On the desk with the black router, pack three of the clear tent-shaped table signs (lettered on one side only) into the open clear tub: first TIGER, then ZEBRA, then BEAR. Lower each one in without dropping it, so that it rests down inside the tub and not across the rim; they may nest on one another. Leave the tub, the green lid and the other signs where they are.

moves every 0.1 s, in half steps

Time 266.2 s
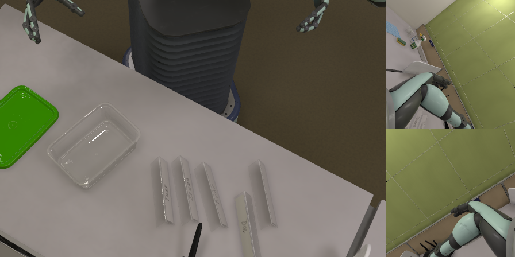C564 R443732422557518420418505443081t513490603i518589604m503589605e384770493 L562734439412483456461477589080t513510603i518411604m503411605e638789499

R501496502t500501500 L501498502
R502502499503500497500t500506501i500494501m500494500
R506514492506498494500t500511501i500489501m500488500 L501496504
R508526480511496488500t500515501i500488501m500488500
R509538470517494482500t500513500i500489500m500488500
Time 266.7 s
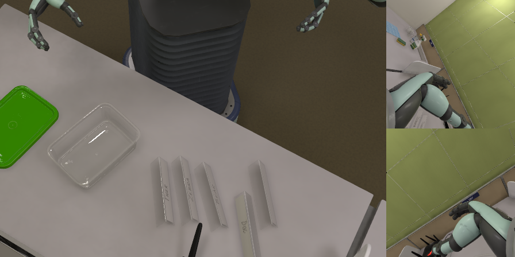C564 R445737419560519423420515441063t513502605i518577606m503578605e384770492 L562734440412483456461477589080t513510603i518411604m503411605e638789499

R514546464522494478500t500511500i500489500m500488500
R518550465524494476500t500505500i500496500m500497500
R519550467524494476500t501519498i500488499m500493499
R521548468524492476500t500502500i500498500m500497500
R531552467526490477500t501512498i500492499m500494499
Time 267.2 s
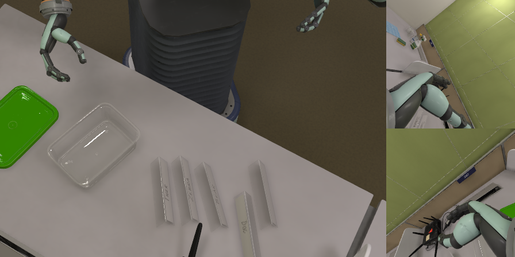C564 R451752408570521432431546443037t513517604i518565605m503568605e385772488 L562734440412483456461477589080t513510603i518411604m503411605e638789499

R543562463527490481500t500493500i500503500m500499500
R553568462528488483500 L501498502
R560568466529486484500m500502501
R567564474529486484500
R572562481528486483500
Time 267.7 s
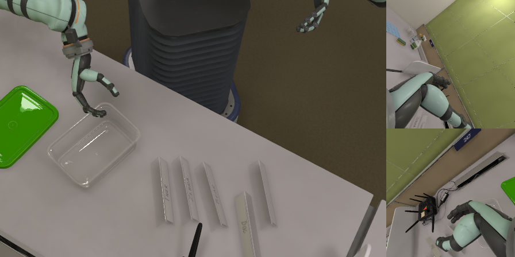C564 R468772399581525447447571452044t513511604i518568605m503568605e388764479 L562734439412483456461477589080t513510603i518411604m503411605e638789499

R571558485527486487500e524462450
R572556489525486494500e532506429
R576556494525486498500
R581558497525484500500
R574556495525484500500
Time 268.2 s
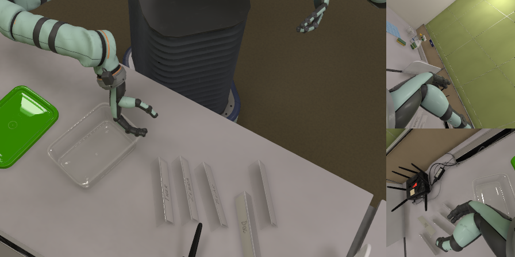C564 R489789396588532466456583466044t513511604i518568605m503568606e398768460 L562734439412483456461477589080t513510603i518411604m503411605e638789499

R560558491523488505500
R543550490515494514500
R524536490506502525500
R511530488500506534500
R506528486497508535500
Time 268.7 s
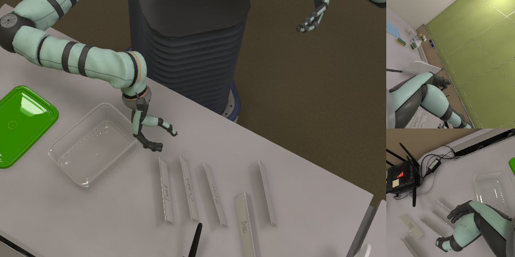C564 R497803392579553470440575473045t513511604i518568605m503568606e411773446 L562734439412483456461477589080t513510603i518411604m503411605e638789499

R501528483497508535500
R496530482497508535500
R496530482497508535500
R496528482497508535500
R496528482497508535500
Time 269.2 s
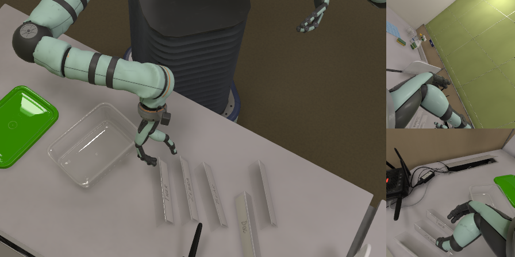C564 R495813387556574463417550476045t513511604i518568605m503568606e422769438 L562734439412483456461477589080t513510603i518411604m503411605e638789499

R497528484498508534500e552478473
R498532486498508534500e558472473
R499534485497508535500e565476473
R501538485497508535500e570484475
R501538485498508532500e575488478
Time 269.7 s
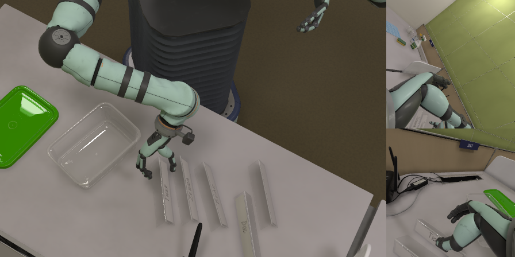C564 R494824381525587458404520482045t513511604i518568605m503568606e438763431 L562734439412483456461477589080t513510603i518411604m503411605e638789499

R503532489497508528500e572490481
R504526494498506526500e565494485
R505518496498504520500e554496491
R503512497498502513500e541498495
R500506500498502507500e525502498
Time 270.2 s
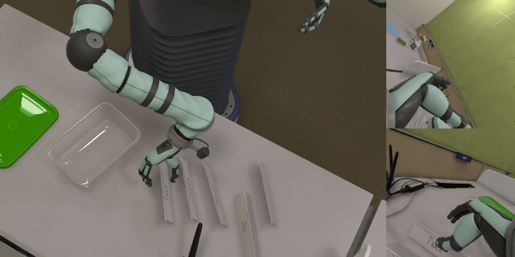C564 R495830379506590456401500486045t513511604i518568605m503568606e454761428 L562734439412483456461477589080t513510603i518411604m503411605e638789499

hold
R499498503500500500500
hold
hold
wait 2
R497494503
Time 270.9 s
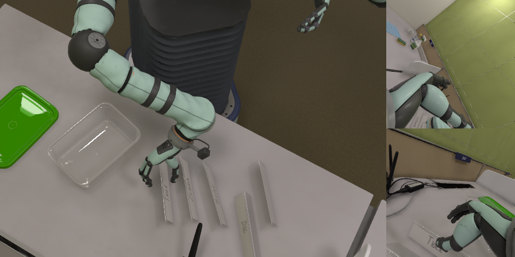C564 R495831379506589456401500487045t513511604i518568605m503568606e455761428 L562734439412483456461477589080t513510603i518411604m503411605e638789499

hold
hold
R499500503
R499512503e510504499
R501526502e518506498
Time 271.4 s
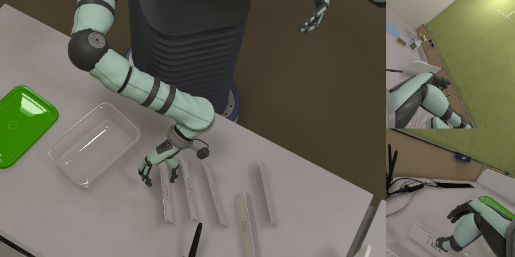C564 R495832379506589456401500487045t513511604i518568605m503568606e455761428 L562734439412483456461477589080t513510603i518411604m503411605e638789499

R501540502500502500500e525512498
R501552502e528520497
R500550500e529520499
R500540500e525520500
R499528503500500500500e519516500
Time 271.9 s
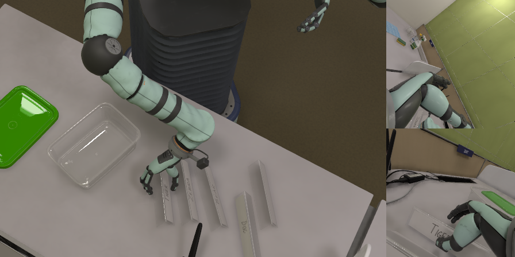C564 R495845379505589456401500488045t513511604i518568605m503568606e462764427 L562734439412483456461477589080t513510603i518411604m503411605e638789499

R499518504e515514499
R501506502e508508499
R498500501
hold
hold
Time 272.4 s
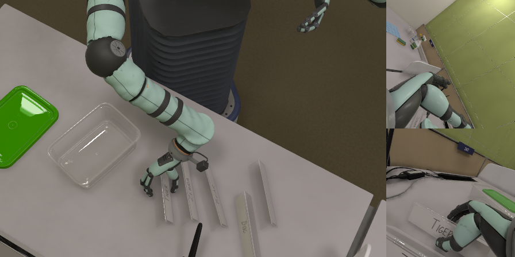C564 R495848379505590456401500488045t513511604i518568605m503568606e463766427 L562734439412483456461477589080t513510603i518411604m503411605e638789499

Rt500503500i500497500m500497499
Rt500506500i500495500m500494499
Ri500495500m500495500
Rt500505500i500495500m500496500
Ri500495500m500496500
Rt500503500i500495500m500495500
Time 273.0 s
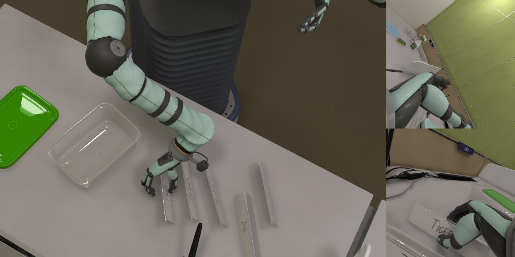C564 R495848379505590456401500488032t513517604i518561605m504562605e463766427 L562734439412483456461477589080t513510603i518411604m503411605e638789499

Rt499503500i500495500
Rt499498500i500495500m500501500
Ri500495500
Rt500504499i500498499m500498499
Rt501514498i500495498m500495499
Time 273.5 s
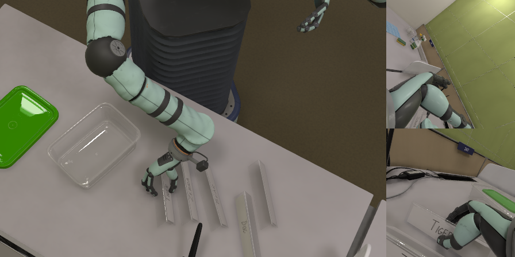C564 R495848379505590456401500488029t513516604i518556605m504560605e463766427 L562734439412483456461477589080t513510603i518411604m503411605e638789499

Rt502521495i500491497m500492498
Rt502520495i499490497
Ri499489497m500492498
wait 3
R499496503
hold
R498494501
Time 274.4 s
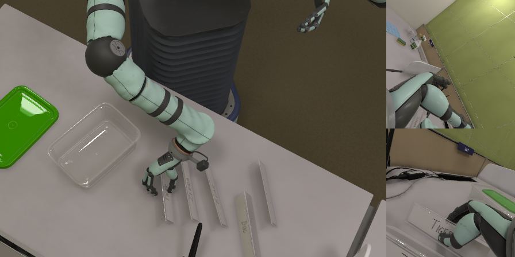C564 R495847379505590456401500488026t513519604i517555605m503559605e463765427 L562734439412483456461477589080t513510603i518411604m503411605e638789499

R498490501
R499486503
R499484503t501519495i500488496m500492497
R498476501
R498466501
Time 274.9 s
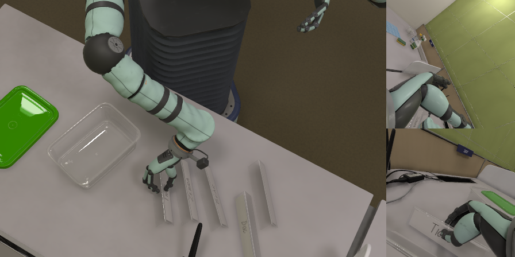C564 R495843379505590456401500488007t514531602i518548603m503553603e463763427 L562734439412483456461477589080t513510603i518411604m503411605e638789499

R499450503i500492498m500495500
R497434503t500506499i500494499
R492420507t500504499m500497500
R481414512500504500500t501506499i499495499m500497500
R502520499500500500500t499494504i500503503m500499502
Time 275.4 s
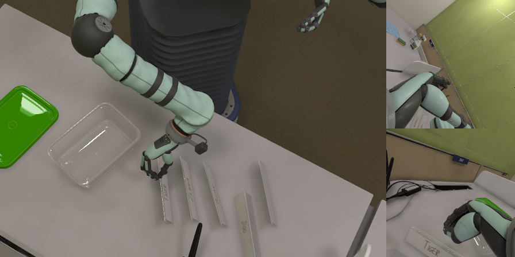C564 R493826380505589455401500489000t514536601i517544603m503548603e457749429 L562734440412483456461477589080t513510603i518411604m503411605e638789499

Rt499495504i500502503m500499502
Rt499498503i500500502m500498502
Rt500503501i500495500m500495500
Rt500505500m500495500
R497500505t500503500i500497500
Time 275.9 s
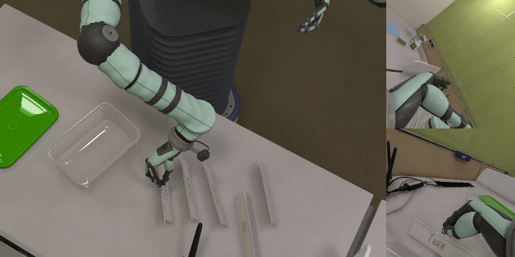C564 R495833379505589456401500488000t512534605i518543606m503544605e460754428 L562734440412483456461477589080t513510603i518411604m503411605e638789499

R499508503504500501500t500494501i501506501m500506501
R500516500506500500500t500483501i501517501m500514501
R497522499509500501500t500478499i500524500m500523500
R497526499511500501500t500482499
R498528501513500500500i499511498m500512499
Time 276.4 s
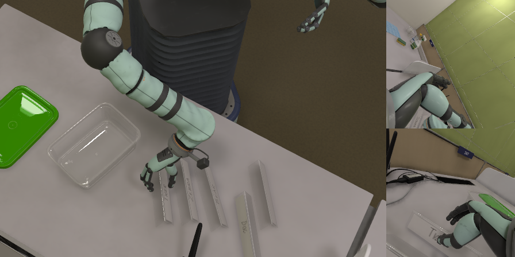C564 R495840379505593463401500488039t512514605i518565606m503565606e462758427 L562734439412483456461477589080t513510603i518411604m503411605e638789499

R498528501513500500500i500504499
R496528501511498501500
R498526501511498501500
R498524501509500501500
R498518501507500502500
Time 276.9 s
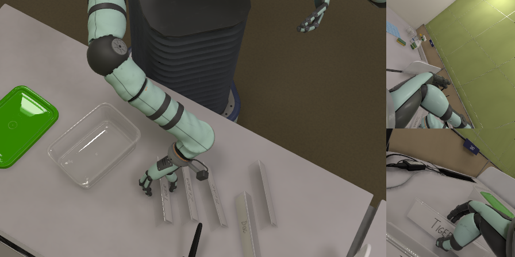C564 R494848379503596473401500487044t512511605i518567606m503568605e464765427 L562734439412483456461477589080t513510603i518411604m503411605e638789499

hold
hold
hold
Rt500505500i500496500m500496500
Rt500506500i500495500m500495500
Rt500506500i500495500m500495500
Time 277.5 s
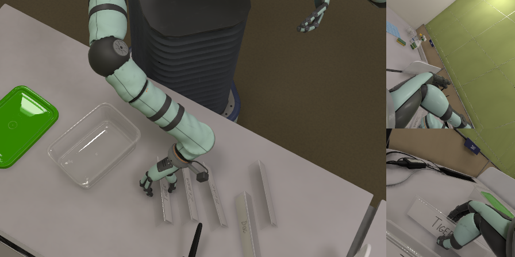C564 R494849379503597474401500487036t512515605i518564606m503564605e465766427 L562734439412483456461477589080t513510603i518411604m503411605e638789499

Rt500505500i500494500m500495500
Rt501500500i500494500m500495500
Ri500497500m501500500
Rt501507498i500497499m500499499
Rt501516497i499494498m500497499
Rt501522494i499489497m500494498
Rt501519495
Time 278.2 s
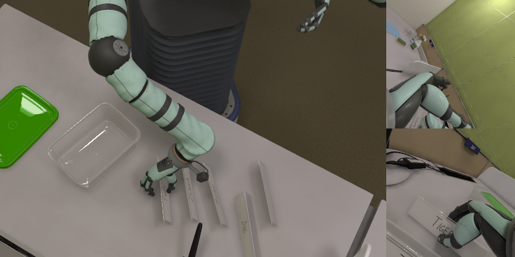C564 R494848379503597474401500487030t513519604i517560605m503562605e465765427 L562734440412483456461477589080t513510603i518411604m503411605e638789499

Rt501519495i500488497m500492498
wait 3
R498496501
R498492501
R499490503
R499490503
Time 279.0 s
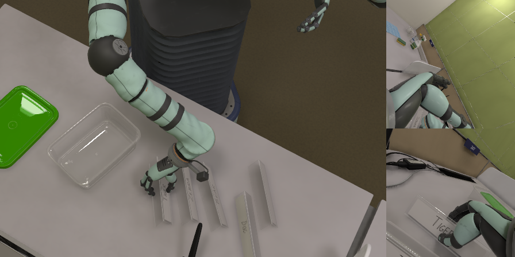C564 R494847379503597474401500487029t513519604i518559605m503561605e465765427 L562734439412483456461477589080t513510603i518411604m503411605e638789499

R499490503
R499492503
hold
R498496501
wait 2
R499492503
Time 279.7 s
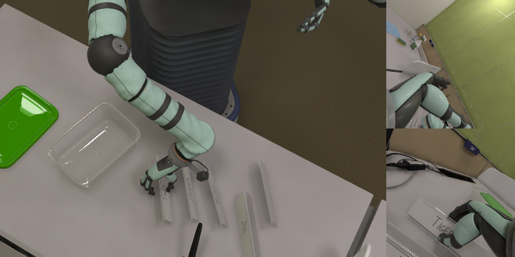C564 R494847379503597474401500487029t513519604i518559605m503561605e465764427 L562734439412483456461477589080t513510603i518411604m503411605e638789499

R499484503
R499476503
R499466503t500518495m501493498
R498450501
R496434501
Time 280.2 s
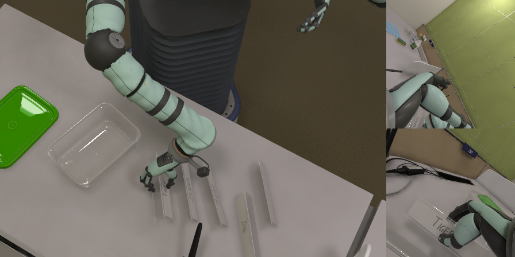C564 R494839379503596474401500487028t512519604i518559605m504561605e463758427 L562734439412483456461477589080t513510603i518411604m503411605e638789499

R490420508
R482416514502504499500
R464432524502520499500
R447458536500536500500
R433482545500546500500e459496505
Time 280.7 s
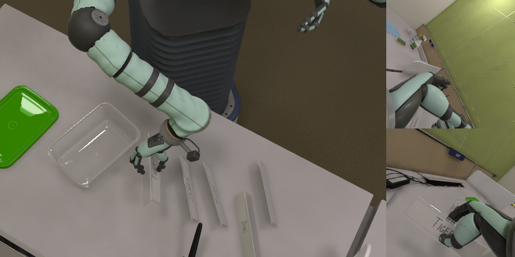C564 R487821384500596474400501501028t511519604i518558605m504561605e455745430 L562734440412483456461477589080t513510603i518411604m503411605e638789499

R424498550501550502500
R418506552503550501500
R417508554502550499500t503517496
R420506551500550500500
R424506550501548502500t503518496i499488497m500492498
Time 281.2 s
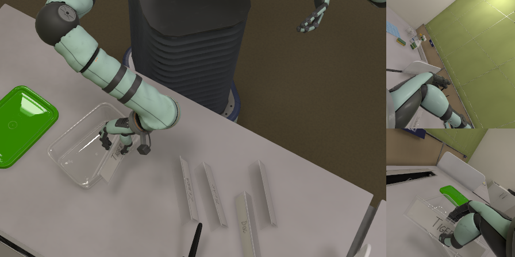C564 R465822398489596476411501546028t512520604i518558605m504561605e438745433 L562734439412483456461477589080t513510603i518411604m503411605e638789499

R434506542503540501500
R446506534503532501500
R462502525501524502500
R476500518500516500500
R489500510
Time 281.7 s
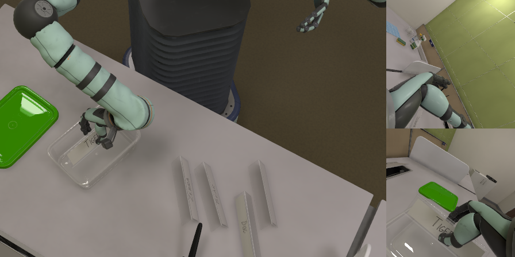C564 R451824406483597481427501569027t512520605i517558605m504560605e427747438 L562734439412483456461477589080t513510603i518411604m503411605e638789499

hold
R499496503501500502500
hold
R501498502
R501510502
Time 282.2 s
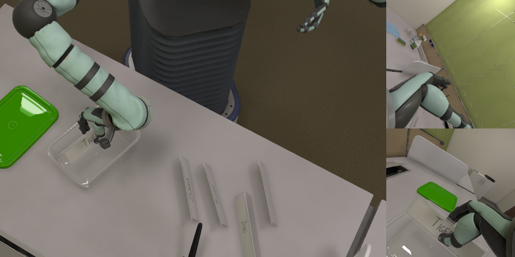C564 R451824406482597481428500569027t512520605i517558605m504560605e427747438 L562734439412483456461477589080t513510603i518411604m503411605e638789499

R501526502
R499542504
R499554504499502498500
R499558504
R499554503
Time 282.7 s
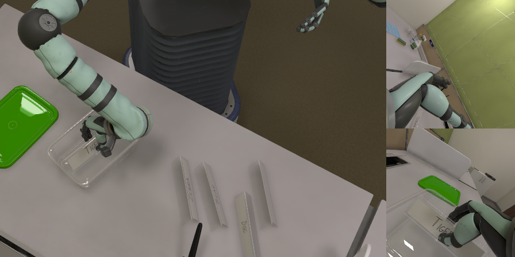C564 R451836407482597482429500570027t512520605i517558605m504560605e429755435 L562734439412483456461477589080t513510603i518411604m503411605e638789499

R499542504
R499534504
R501524504
R501516502
hold
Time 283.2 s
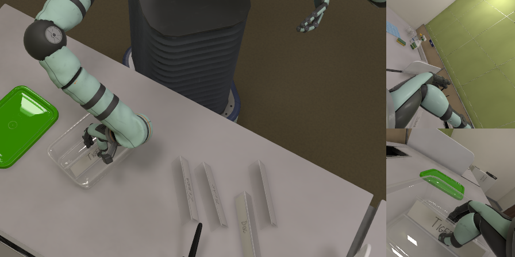C564 R451847407482597481429500570026t512520605i517557605m504560605e431761434 L562734440412483456461477589080t513510603i518411604m503411605e638789499

R499502503500500500500
hold
hold
R498498501
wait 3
R499498503
hold
Rt502519495m499493498
hold
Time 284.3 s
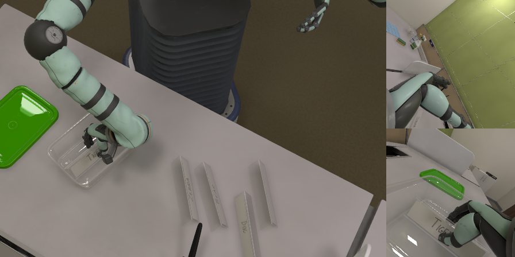C564 R451847407482597482429500570026t512520605i517557605m503560605e431761434 L562734439412483456461477589080t513510603i518411604m503411605e638789499

Rt501513496i500493498m500495498
Rt500504500i500498500m500499500
Rt500499500i500501500m501501500
Rt500499500i500501500m500502500
Rt500499500i500502500m500503500
Rt500498500i500502500m500503500
Rt500493500i500507500m500506500
Rt500491499i500508500m500506500
Rt500494499m500504500
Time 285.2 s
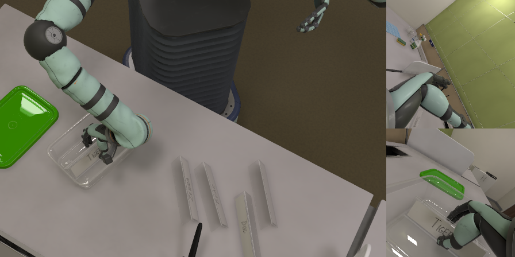C564 R451847407482597482429500570037t512514605i518563605m504565605e431761434 L562734439412483456461477589080t513510603i518411604m503411605e638789499

Rt500498500
hold
hold
R501482502
R501462502
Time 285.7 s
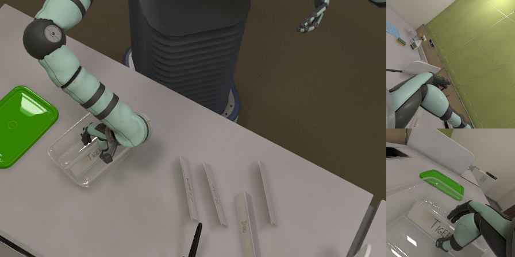C564 R451844407482597481428500570045t512510605i518567605m504568605e430760434 L562734439412483456461477589080t513510603i518411604m503411605e638789499

R499438503
R503418501
R515412495500498500500
R528418489500492500500
R544444481501482502500
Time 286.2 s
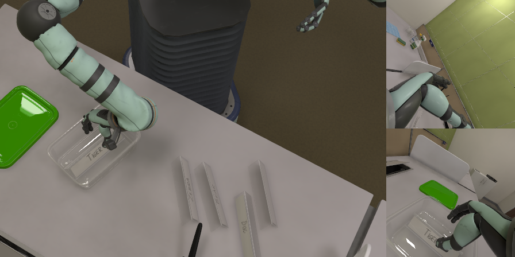C564 R455824405484597480425501566045t512510605i518567605m504568605e430747436 L562734440412483456461477589080t513510603i518411604m503411605e638789499

R557470475501472502500
R568486470500466500500
R576496467500464500500
R577498466500466500500
R577498466498466501500
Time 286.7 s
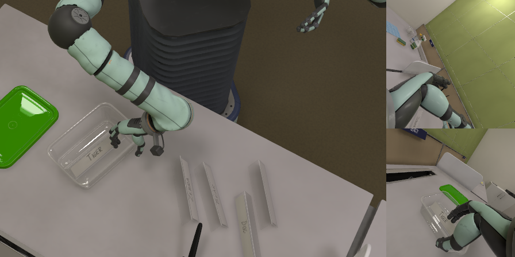C564 R476822396489597477408499539045t512510605i518567605m504568605e446745431 L562734439412483456461477589080t513510603i518411604m503411605e638789499

R577498466497464499500
R577500466499464498500
R576500467499466498500
R572502468497466499500
R568510470497466499500
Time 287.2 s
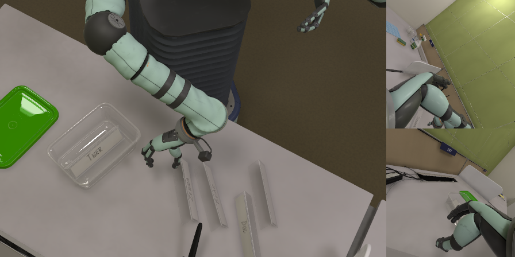C564 R498823386498597474400500507045t512510605i518567605m504568605e464747429 L562734439412483456461477589080t513510603i518411604m503411605e638789499

R560520472499468498500
R550526478499472498500
R538528481497476499500
R524526488497482499500
R513518494499488498500
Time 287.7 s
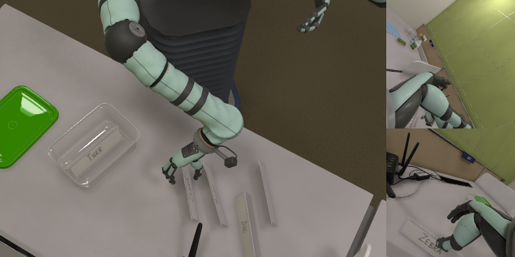C564 R509830380504597475401500485045t512510605i518567605m504568605e474754429 L562734439412483456461477589080t513510603i518411604m503411605e638789499

R504508499
hold
hold
hold
R499512503
R498528501
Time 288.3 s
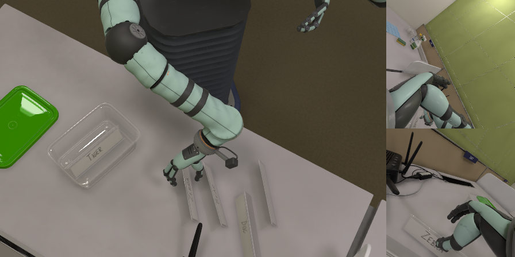C564 R510832380504597475401500483045t512510605i518567605m504568605e475756429 L562734440412483456461477589080t513510603i518411604m503411605e638789499

R498542501
R498552501
R498548501
R498540501498498501500
R499530503
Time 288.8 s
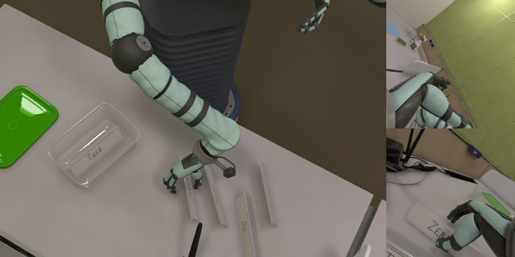C564 R510846380504597475401500483045t512510605i518567605m504568605e478766429 L562734439412483456461477589080t513510603i518411604m503411605e638789499

R499518503
R499508503
hold
hold
R497496503
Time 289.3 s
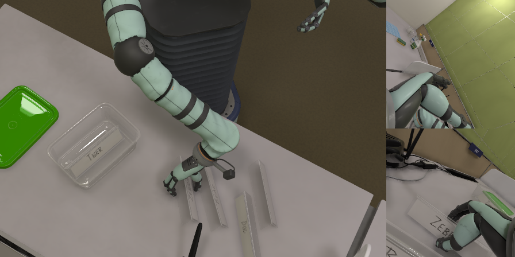C564 R510849380504597474401500483045t512510605i518567605m504568605e478768429 L562734440412483456461477589080t513510603i518411604m503411605e638789499

hold
hold
Rt501504500i500497500m500497500
Rt501506500i500495500m500495500
hold
Rt500505500i500495500m500495500
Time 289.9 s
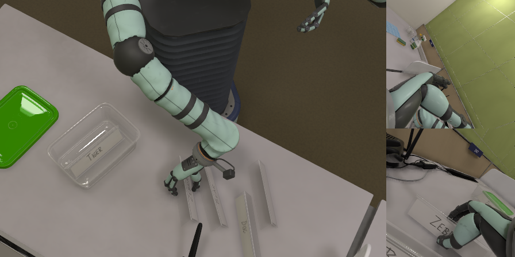C564 R510849380504597474401500483035t513515605i518563605m504563605e478768429 L562734439412483456461477589080t513510603i518411604m503411605e638789499

Rt500504500i500495500m500495500
Rt500499500i500495500m499500500
Rt500501500i500499500m499500500
Rt500509498i500497499m500498499
Rt501517496i500493498m500495499
Rt501521494i500489497m500493498
Rt501519495
Ri499488497m500492498
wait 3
R498496501
hold
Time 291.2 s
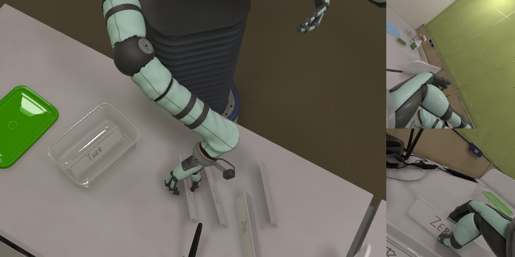C564 R510848380504597474402500483029t513518604i517559605m503562605e478768429 L562734440412483456461477589080t513510603i518411604m503411605e638789499

R499492503
R499490503
R498490501
R498488501
R497486503
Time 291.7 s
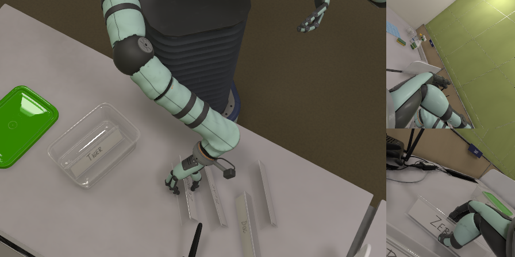C564 R510847380504597474401500483029t513519604i517558605m503561605e478766429 L562734439412483456461477589080t513510603i518411604m503411605e638789499

R497484503
R498476501e494494500
R499464503
R499446503
R496428501
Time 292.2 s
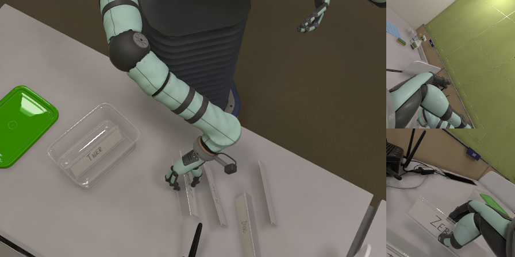C564 R510838380504597474402500483028t513519604i517558605m503561605e476761429 L562734439412483456461477589080t513510603i518411604m503411605e638789499

R485418507500502500500
R471416516500506500500
R459438522500516500500
R447466525502530499500
R436486529502536499500
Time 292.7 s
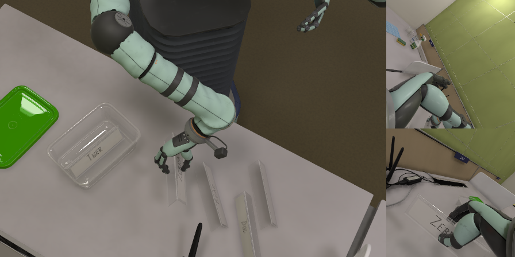C564 R501821384502596474400501495028t513519604i517558605m503561605e467746429 L562734440412483456461477589080t513510603i518411604m503411605e638789499

R428498532501536502500
R423502535501536502500
R422504538502536499500
R422506538502536499500
R422506538501538502500e441510506
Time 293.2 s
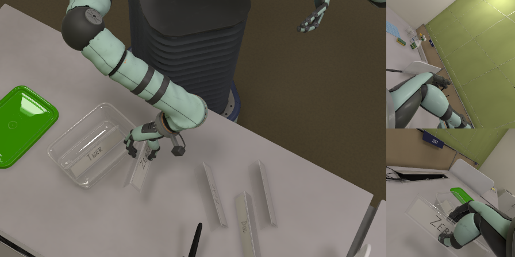C564 R481822393493596475404501528028t513519604i517558605m503561605e452745430 L562734440412483456461477589080t513510603i518411604m503411605e638789499

R422504538501538502500
R422504538503536501500
R424506537503536501500t501519495i500488497m501492498
R427504534500534500500
R436502531500528500500
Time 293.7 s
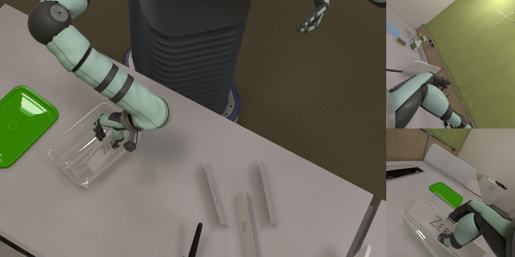C564 R460824403485597478419501559028t513519604i517558605m504560605e434746435 L562734439412483456461477589080t513510603i518411604m503411605e638789499

R449502525501524502500
R464502518501518502500
R477500514500512500500
R490498508
R497496503
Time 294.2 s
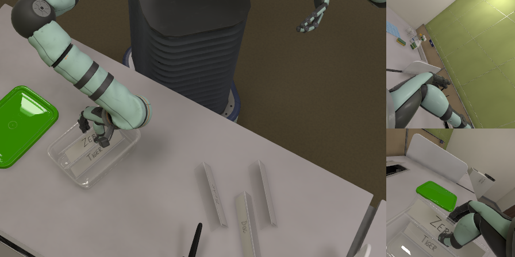C564 R451825407482597481428501570027t513519604i517558605m504560605e427747438 L562734439412483456461477589080t513510603i518411604m503411605e638789499

hold
hold
R501510502
R501526502
R498540501
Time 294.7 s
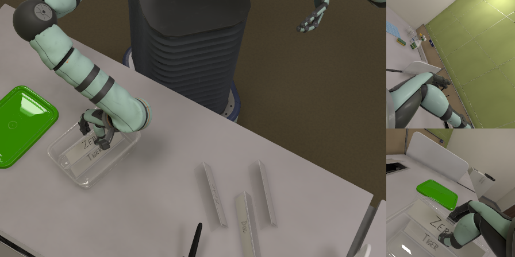C564 R451829407482597481429500570027t513519604i517558605m504560605e427749437 L562734439412483456461477589080t513510603i518411604m503411605e638789499

R498550501
R499552503500502500500
R499548503
R499540503
R499532503
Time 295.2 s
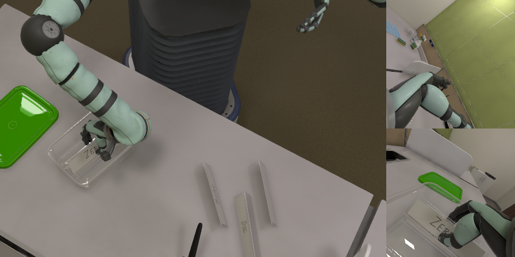C564 R450843407481597482429500571027t513519604i517558605m504560605e430758434 L562734439412483456461477589080t513510603i518411604m503411605e638789499

R499522503
R501514502
hold
R501504502m499492497
hold
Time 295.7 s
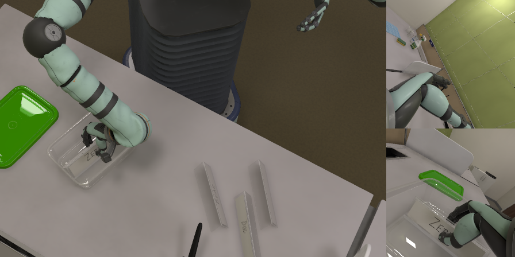C564 R450845407481596481429500571025t513521604i517556605m504560605e430760434 L562734440412483456461477589080t513510603i518411604m503411605e638789499

hold
R500498500
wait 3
R499496503
hold
hold
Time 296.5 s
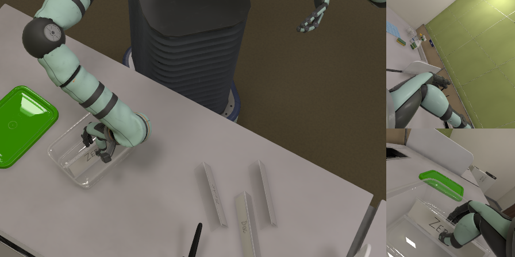C564 R450845407482597481429500570025t513521604i517556605m503559605e430760434 L562734439412483456461477589080t513510603i518411604m503411605e638789499

R501498502
Rt501516496m501493498
Rt501508498i500495499m500496499
Rt500499500i500501500m499500500
Rm500501500
Rt500499500i500502500m500502500
Rt500498500i500502500m500503500
Rt500497500i500503500m500504500
Rt500492500i500508500m500507500
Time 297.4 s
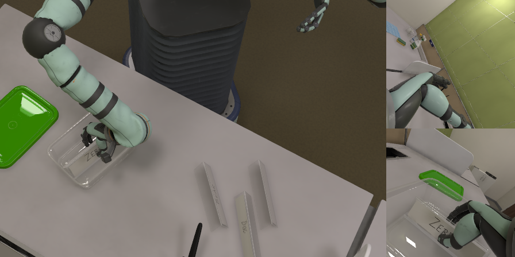C564 R450845407482597481429500571032t513517604i517560605m502563605e430760434 L562734439412483456461477589080t513510603i518411604m503411605e638789499

Rm501505500
Rt500495500i500506500
hold
hold
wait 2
R499482503
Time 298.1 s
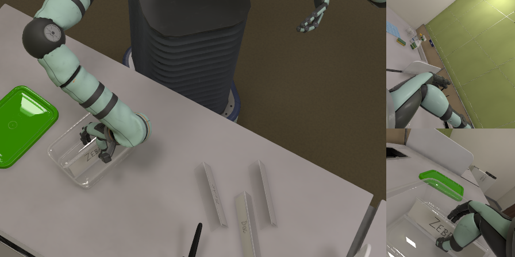C564 R450845407482597481429500571044t513511604i517567605m503567605e430760434 L562734439412483456461477589080t513510603i518411604m503411605e638789499

R499462503
R501434502
R504412499
R523412493500492500500
R546428485500484500500
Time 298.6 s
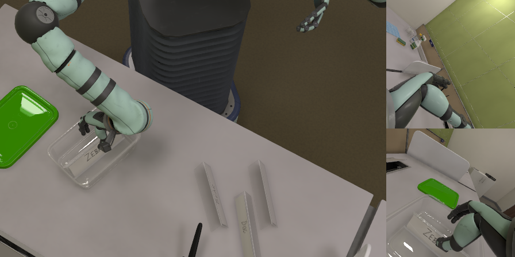C564 R452827406483597480427501568044t513511604i517567605m503567605e429748436 L562734440412483456461477589080t513510603i518411604m503411605e638789499

R567456474501476502500
R582480467501468502500
R591492464500464500500
R596496465500462500500
R594498465500462500500
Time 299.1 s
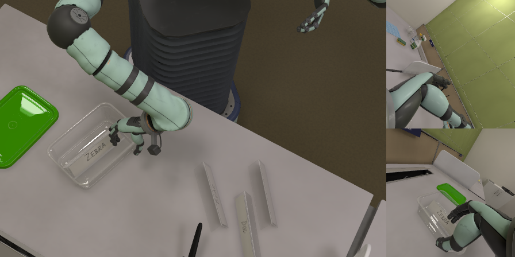C564 R476822397488597477410499544044t513511604i517567605m503567605e448745431 L562734439412483456461477589080t513510603i518411604m503411605e638789499

R593498463499464498500
R595500463499464498500
R595500463497462499500
R595498463497462499500
R591500464497462499500
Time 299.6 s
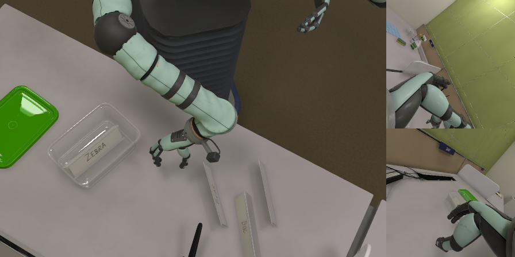C564 R500822387496597475401499513044t513511604i517567605m503567605e472748430 L562734439412483456461477589080t513510603i518411604m503411605e638789499

R586506466497464499500
R576514469499466498500
R563524475499468498500
R550532480497474497500
R533530485497482497500
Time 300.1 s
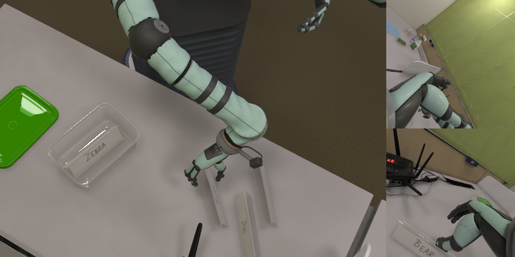C564 R524828378505597475402500480044t513511604i517567605m503567605e488757432 L562734440412483456461477589080t513510603i518411604m503411605e638789499

R518522492499488498500
R508510498
hold
R496498501497498499500
hold
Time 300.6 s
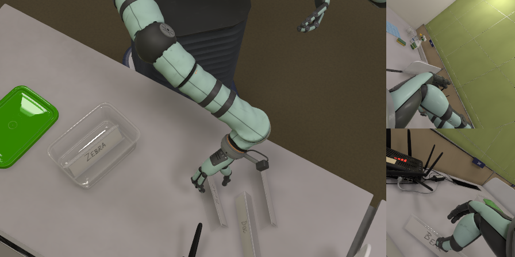C564 R527831376507597475403500474044t513511604i517567605m503567605e490760433 L562734440412483456461477589080t513510603i518411604m503411605e638789499

R497498503500500500500
hold
hold
R496510501
R496526501
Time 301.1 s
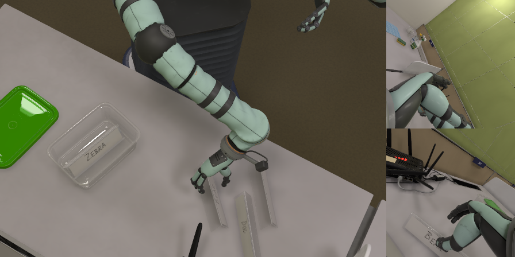C564 R527833376507597475403500474044t513511604i517567605m503567605e490761433 L562734440412483456461477589080t513510603i518411604m503411605e638789499

R498542501500502500500
R498552501
R496550501
R497540503
R497528503499502498500
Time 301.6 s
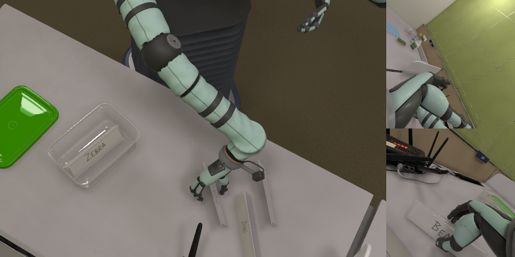C564 R527847376506597475403500475044t513511604i517567605m503567605e494772435 L562734439412483456461477589080t513510603i518411604m503411605e638789499

R497518503
R496508501
hold
hold
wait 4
R497494503
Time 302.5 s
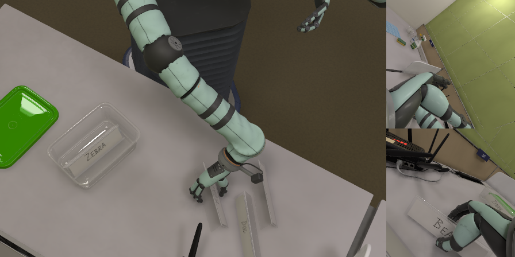C564 R527849376507597475403500476044t513511604i517567605m503567605e494775436 L562734440412483456461477589080t513510603i518411604m503411605e638789499

hold
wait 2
Rt500506500i500495500m500496500
hold
Rm500496500
Rt500504500i500496500m500496500
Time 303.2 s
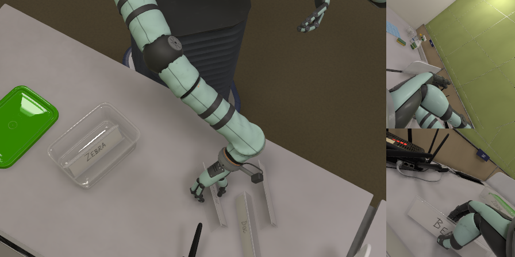C564 R527848376507597475403500476033t513516604i517562605m503563605e494774435 L562734440412483456461477589080t513510603i518411604m503411605e638789499

Rt500503500i500496500m500496500
Rt500500501i500496500m500496500
Rt500498500i500496500m500501500
R497498503t500504500i500499500m500499500
Rt501512497i500496499m500498499
Rt501520496i500492498m500494499
Rt501519495i500490497m500494498
Rt501519495i500489497m500492498
Ri500488497
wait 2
R496496501
hold
R497492503
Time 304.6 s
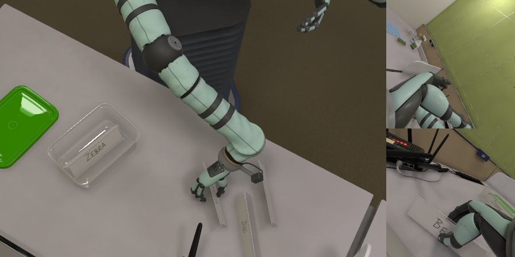C564 R527848376507597475403500476029t513519604i518558605m503561605e494774435 L562734440412483456461477589080t513510603i518411604m503411605e638789499

R497490503
R497490503
R497488503
R498486501
R498484501
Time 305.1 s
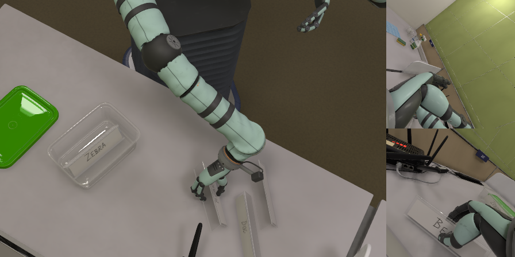C564 R526846376507597475403500476028t513519604i518558605m503561605e494772435 L562734440412483456461477589080t513510603i518411604m503411605e638789499

R497476503
R497464503
R497448503
R495432504e485462492
R485418507
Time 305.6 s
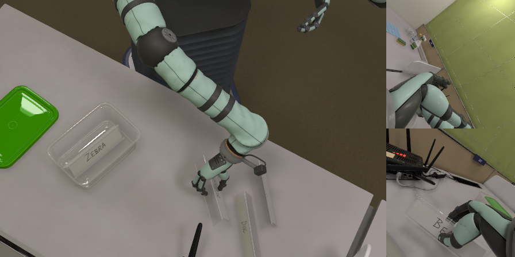C564 R526835376507597475403500476027t513519604i518558605m503560605e490763433 L562734440412483456461477589080t513510603i518411604m503411605e638789499

R472414511500502500500
R456434519500514500500
R443460525501528502500
R428484530501534502500
R417498535502534499500
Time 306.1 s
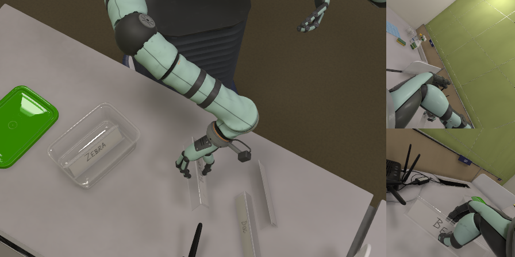C564 R513821382502596473400500492027t513519604i518558605m503560605e478749431 L562734440412483456461477589080t513510603i518411604m503411605e638789499

R411502537502536499500
R409502538503536501500
R409504538503536501500
R409504538501536502500
R411504537501534502500
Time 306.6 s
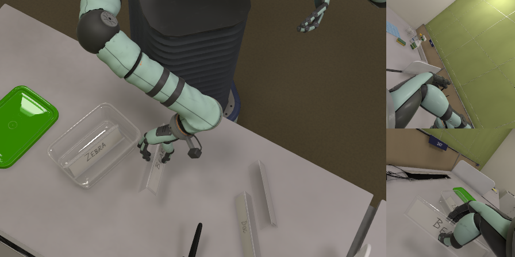C564 R489822391494596474403501525027t513520604i518558605m503560605e459746429 L562734440412483456461477589080t513510603i518411604m503411605e638789499

R411504537503536501500
R410506540502536499500
R410506540500536500500
R413504537501534502500t501518495i499489497m501492498
R416504533503532501500e435512519
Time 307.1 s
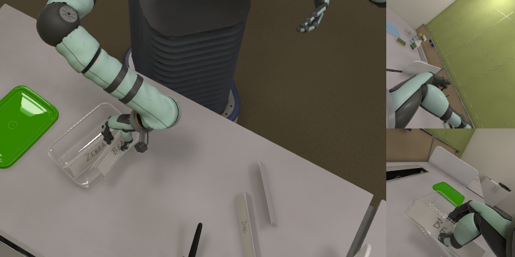C564 R465823401486596477416501555026t513520604i518557605m504560605e439745433 L562734439412483456461477589080t513510603i518411604m503411605e638789499

R430502529503528501500
R443502525501524502500
R460500519500518500500
R473498513500510500500
R486498509501504502500
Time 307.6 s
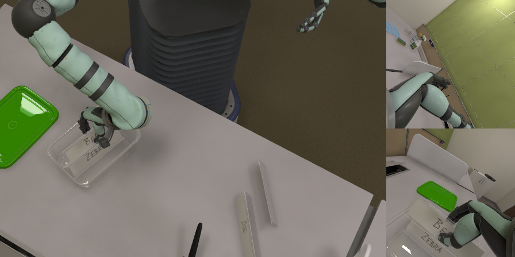C564 R450824407482597481428501570026t513520604i518557605m504559605e426747438 L562734439412483456461477589080t513510603i518411604m503411605e638789499

hold
hold
hold
hold
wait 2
R503498501t502519495i499489497
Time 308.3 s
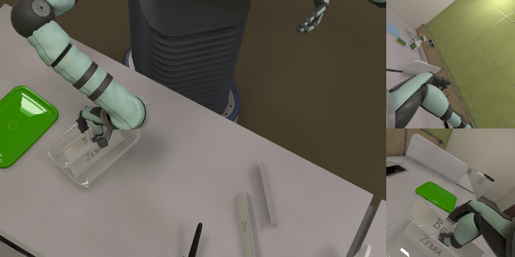C564 R450824407482597481429500570025t513520604i518557605m504559605e426747438 L562734439412483456461477589080t513510603i518411604m503411605e638789499

hold
hold
hold
R501508502
R501522502
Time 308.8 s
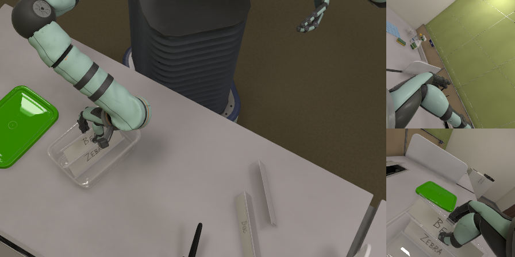C564 R450826407481597482429500570025t514521604i517557605m504559605e427747438 L562734440412483456461477589080t513510603i518411604m503411605e638789499

R501536502
R501546502
R500546500
R501542502
R499534503
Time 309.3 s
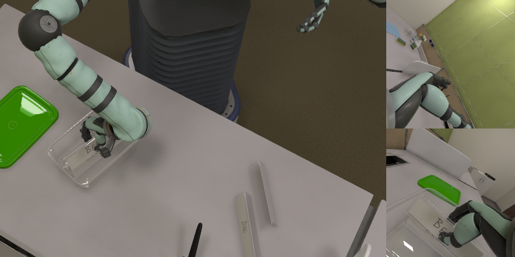C564 R450837407481597482429500570024t514521604i517557605m504559605e429755435 L562734439412483456461477589080t513510603i518411604m503411605e638789499

R501528502
R501520502
R501514502
Rt500516495i500489497m499492497
R499506503
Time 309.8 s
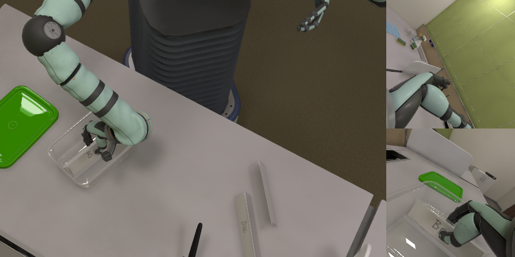C564 R451843407481596481429500570021t514523604i517555604m504558605e430759434 L562734440412483456461477589080t513510603i518411604m503411605e638789499

Rm499492498
hold
R498498501
hold
hold
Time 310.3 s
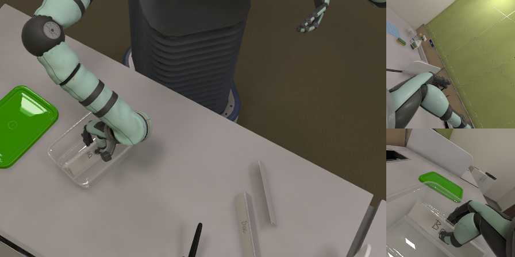C564 R450843407481596481429500570021t514523604i517555605m503558605e430758434 L562734439412483456461477589080t513510603i518411604m503411605e638789499

hold
R499496503
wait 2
R501498502
Ri500491498
Rt500508498i500496499m500497499
Rt500499500i500500499m500501500
Ri500501500
Rt500498500i500501500m500502500
Rt500498500i500502500m500502500
Rt500497500i500503500m500504500
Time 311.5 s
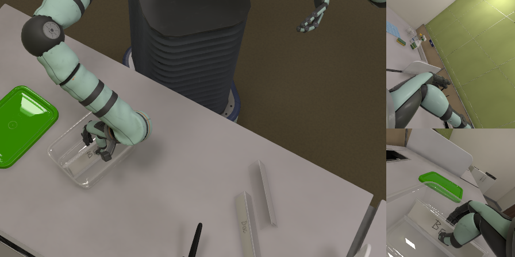C564 R450843407482597481429500570025t514520604i517557605m503559605e430758434 L562734439412483456461477589080t513510603i518411604m503411605e638789499

Rt500490500i500511500m500509500
Rt499491500m500507500
Ri501507500m500505500
hold
hold
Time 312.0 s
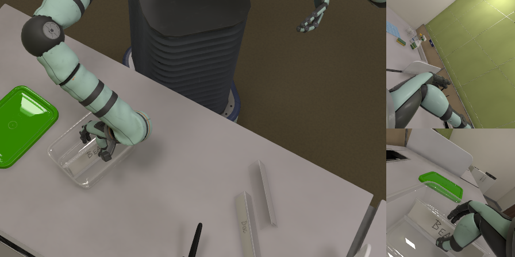C564 R450843407482597481429500570044t513511604i518567605m503567605e430758434 L562734439412483456461477589080t513510603i518411604m503411605e638789499

hold
hold
R499488503t500497500i500503500m500503500
R501472502t500492500i500509500m500509500
R501448502t500492500
R499426503
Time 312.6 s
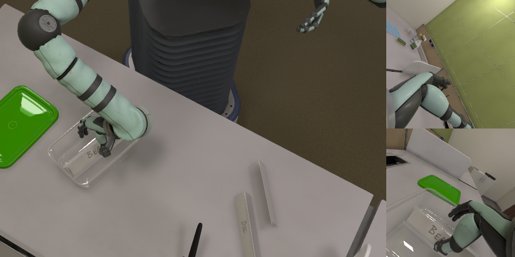C564 R450835407482597481429500570059t513504604i518575605m503575605e429754435 L562734439412483456461477589080t513510603i518411604m503411605e638789499

R501414508
R502408518
R503412535
R503420549
R505432559
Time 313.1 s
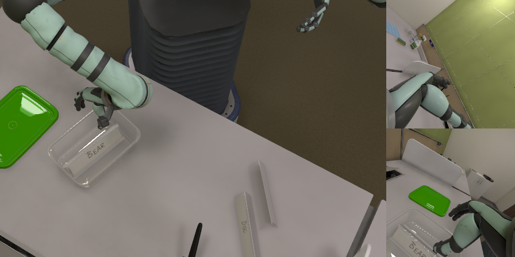C564 R451812416482596481429501570061t513502604i518576605m503576605e423740442 L562734439412483456461477589080t513510603i518411604m503411605e638789499

R506444563
R505456559
R503466549
R503476537
R502484525
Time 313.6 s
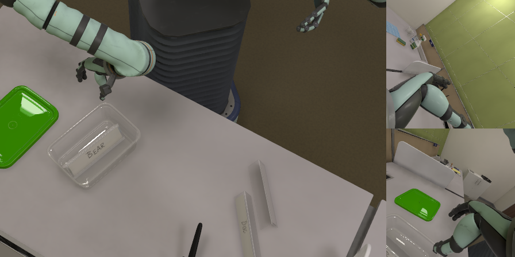C564 R452802429482596481429500570061t513502604i518576605m503576605e418734449 L562734439412483456461477589080t513510603i518411604m503411605e638789499

R500492513
hold
hold
hold
hold
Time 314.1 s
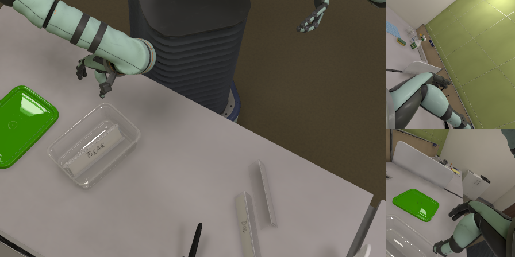C564 R452802429482597481429500570061t513502604i518576605m503576605e417734449 L562734439412483456461477589080t513510603i518411604m503411605e638789499

hold
hold
hold
hold
hold
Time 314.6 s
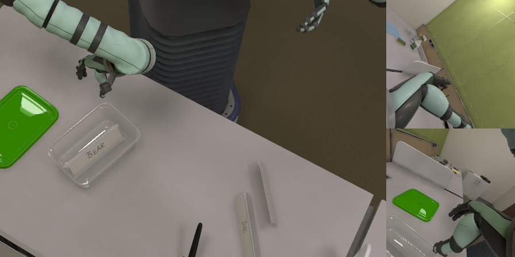C564 R452802429482597481429500570061t513502604i518576605m503576605e417734449 L562734439412483456461477589080t513510603i518411604m503411605e638789499

done
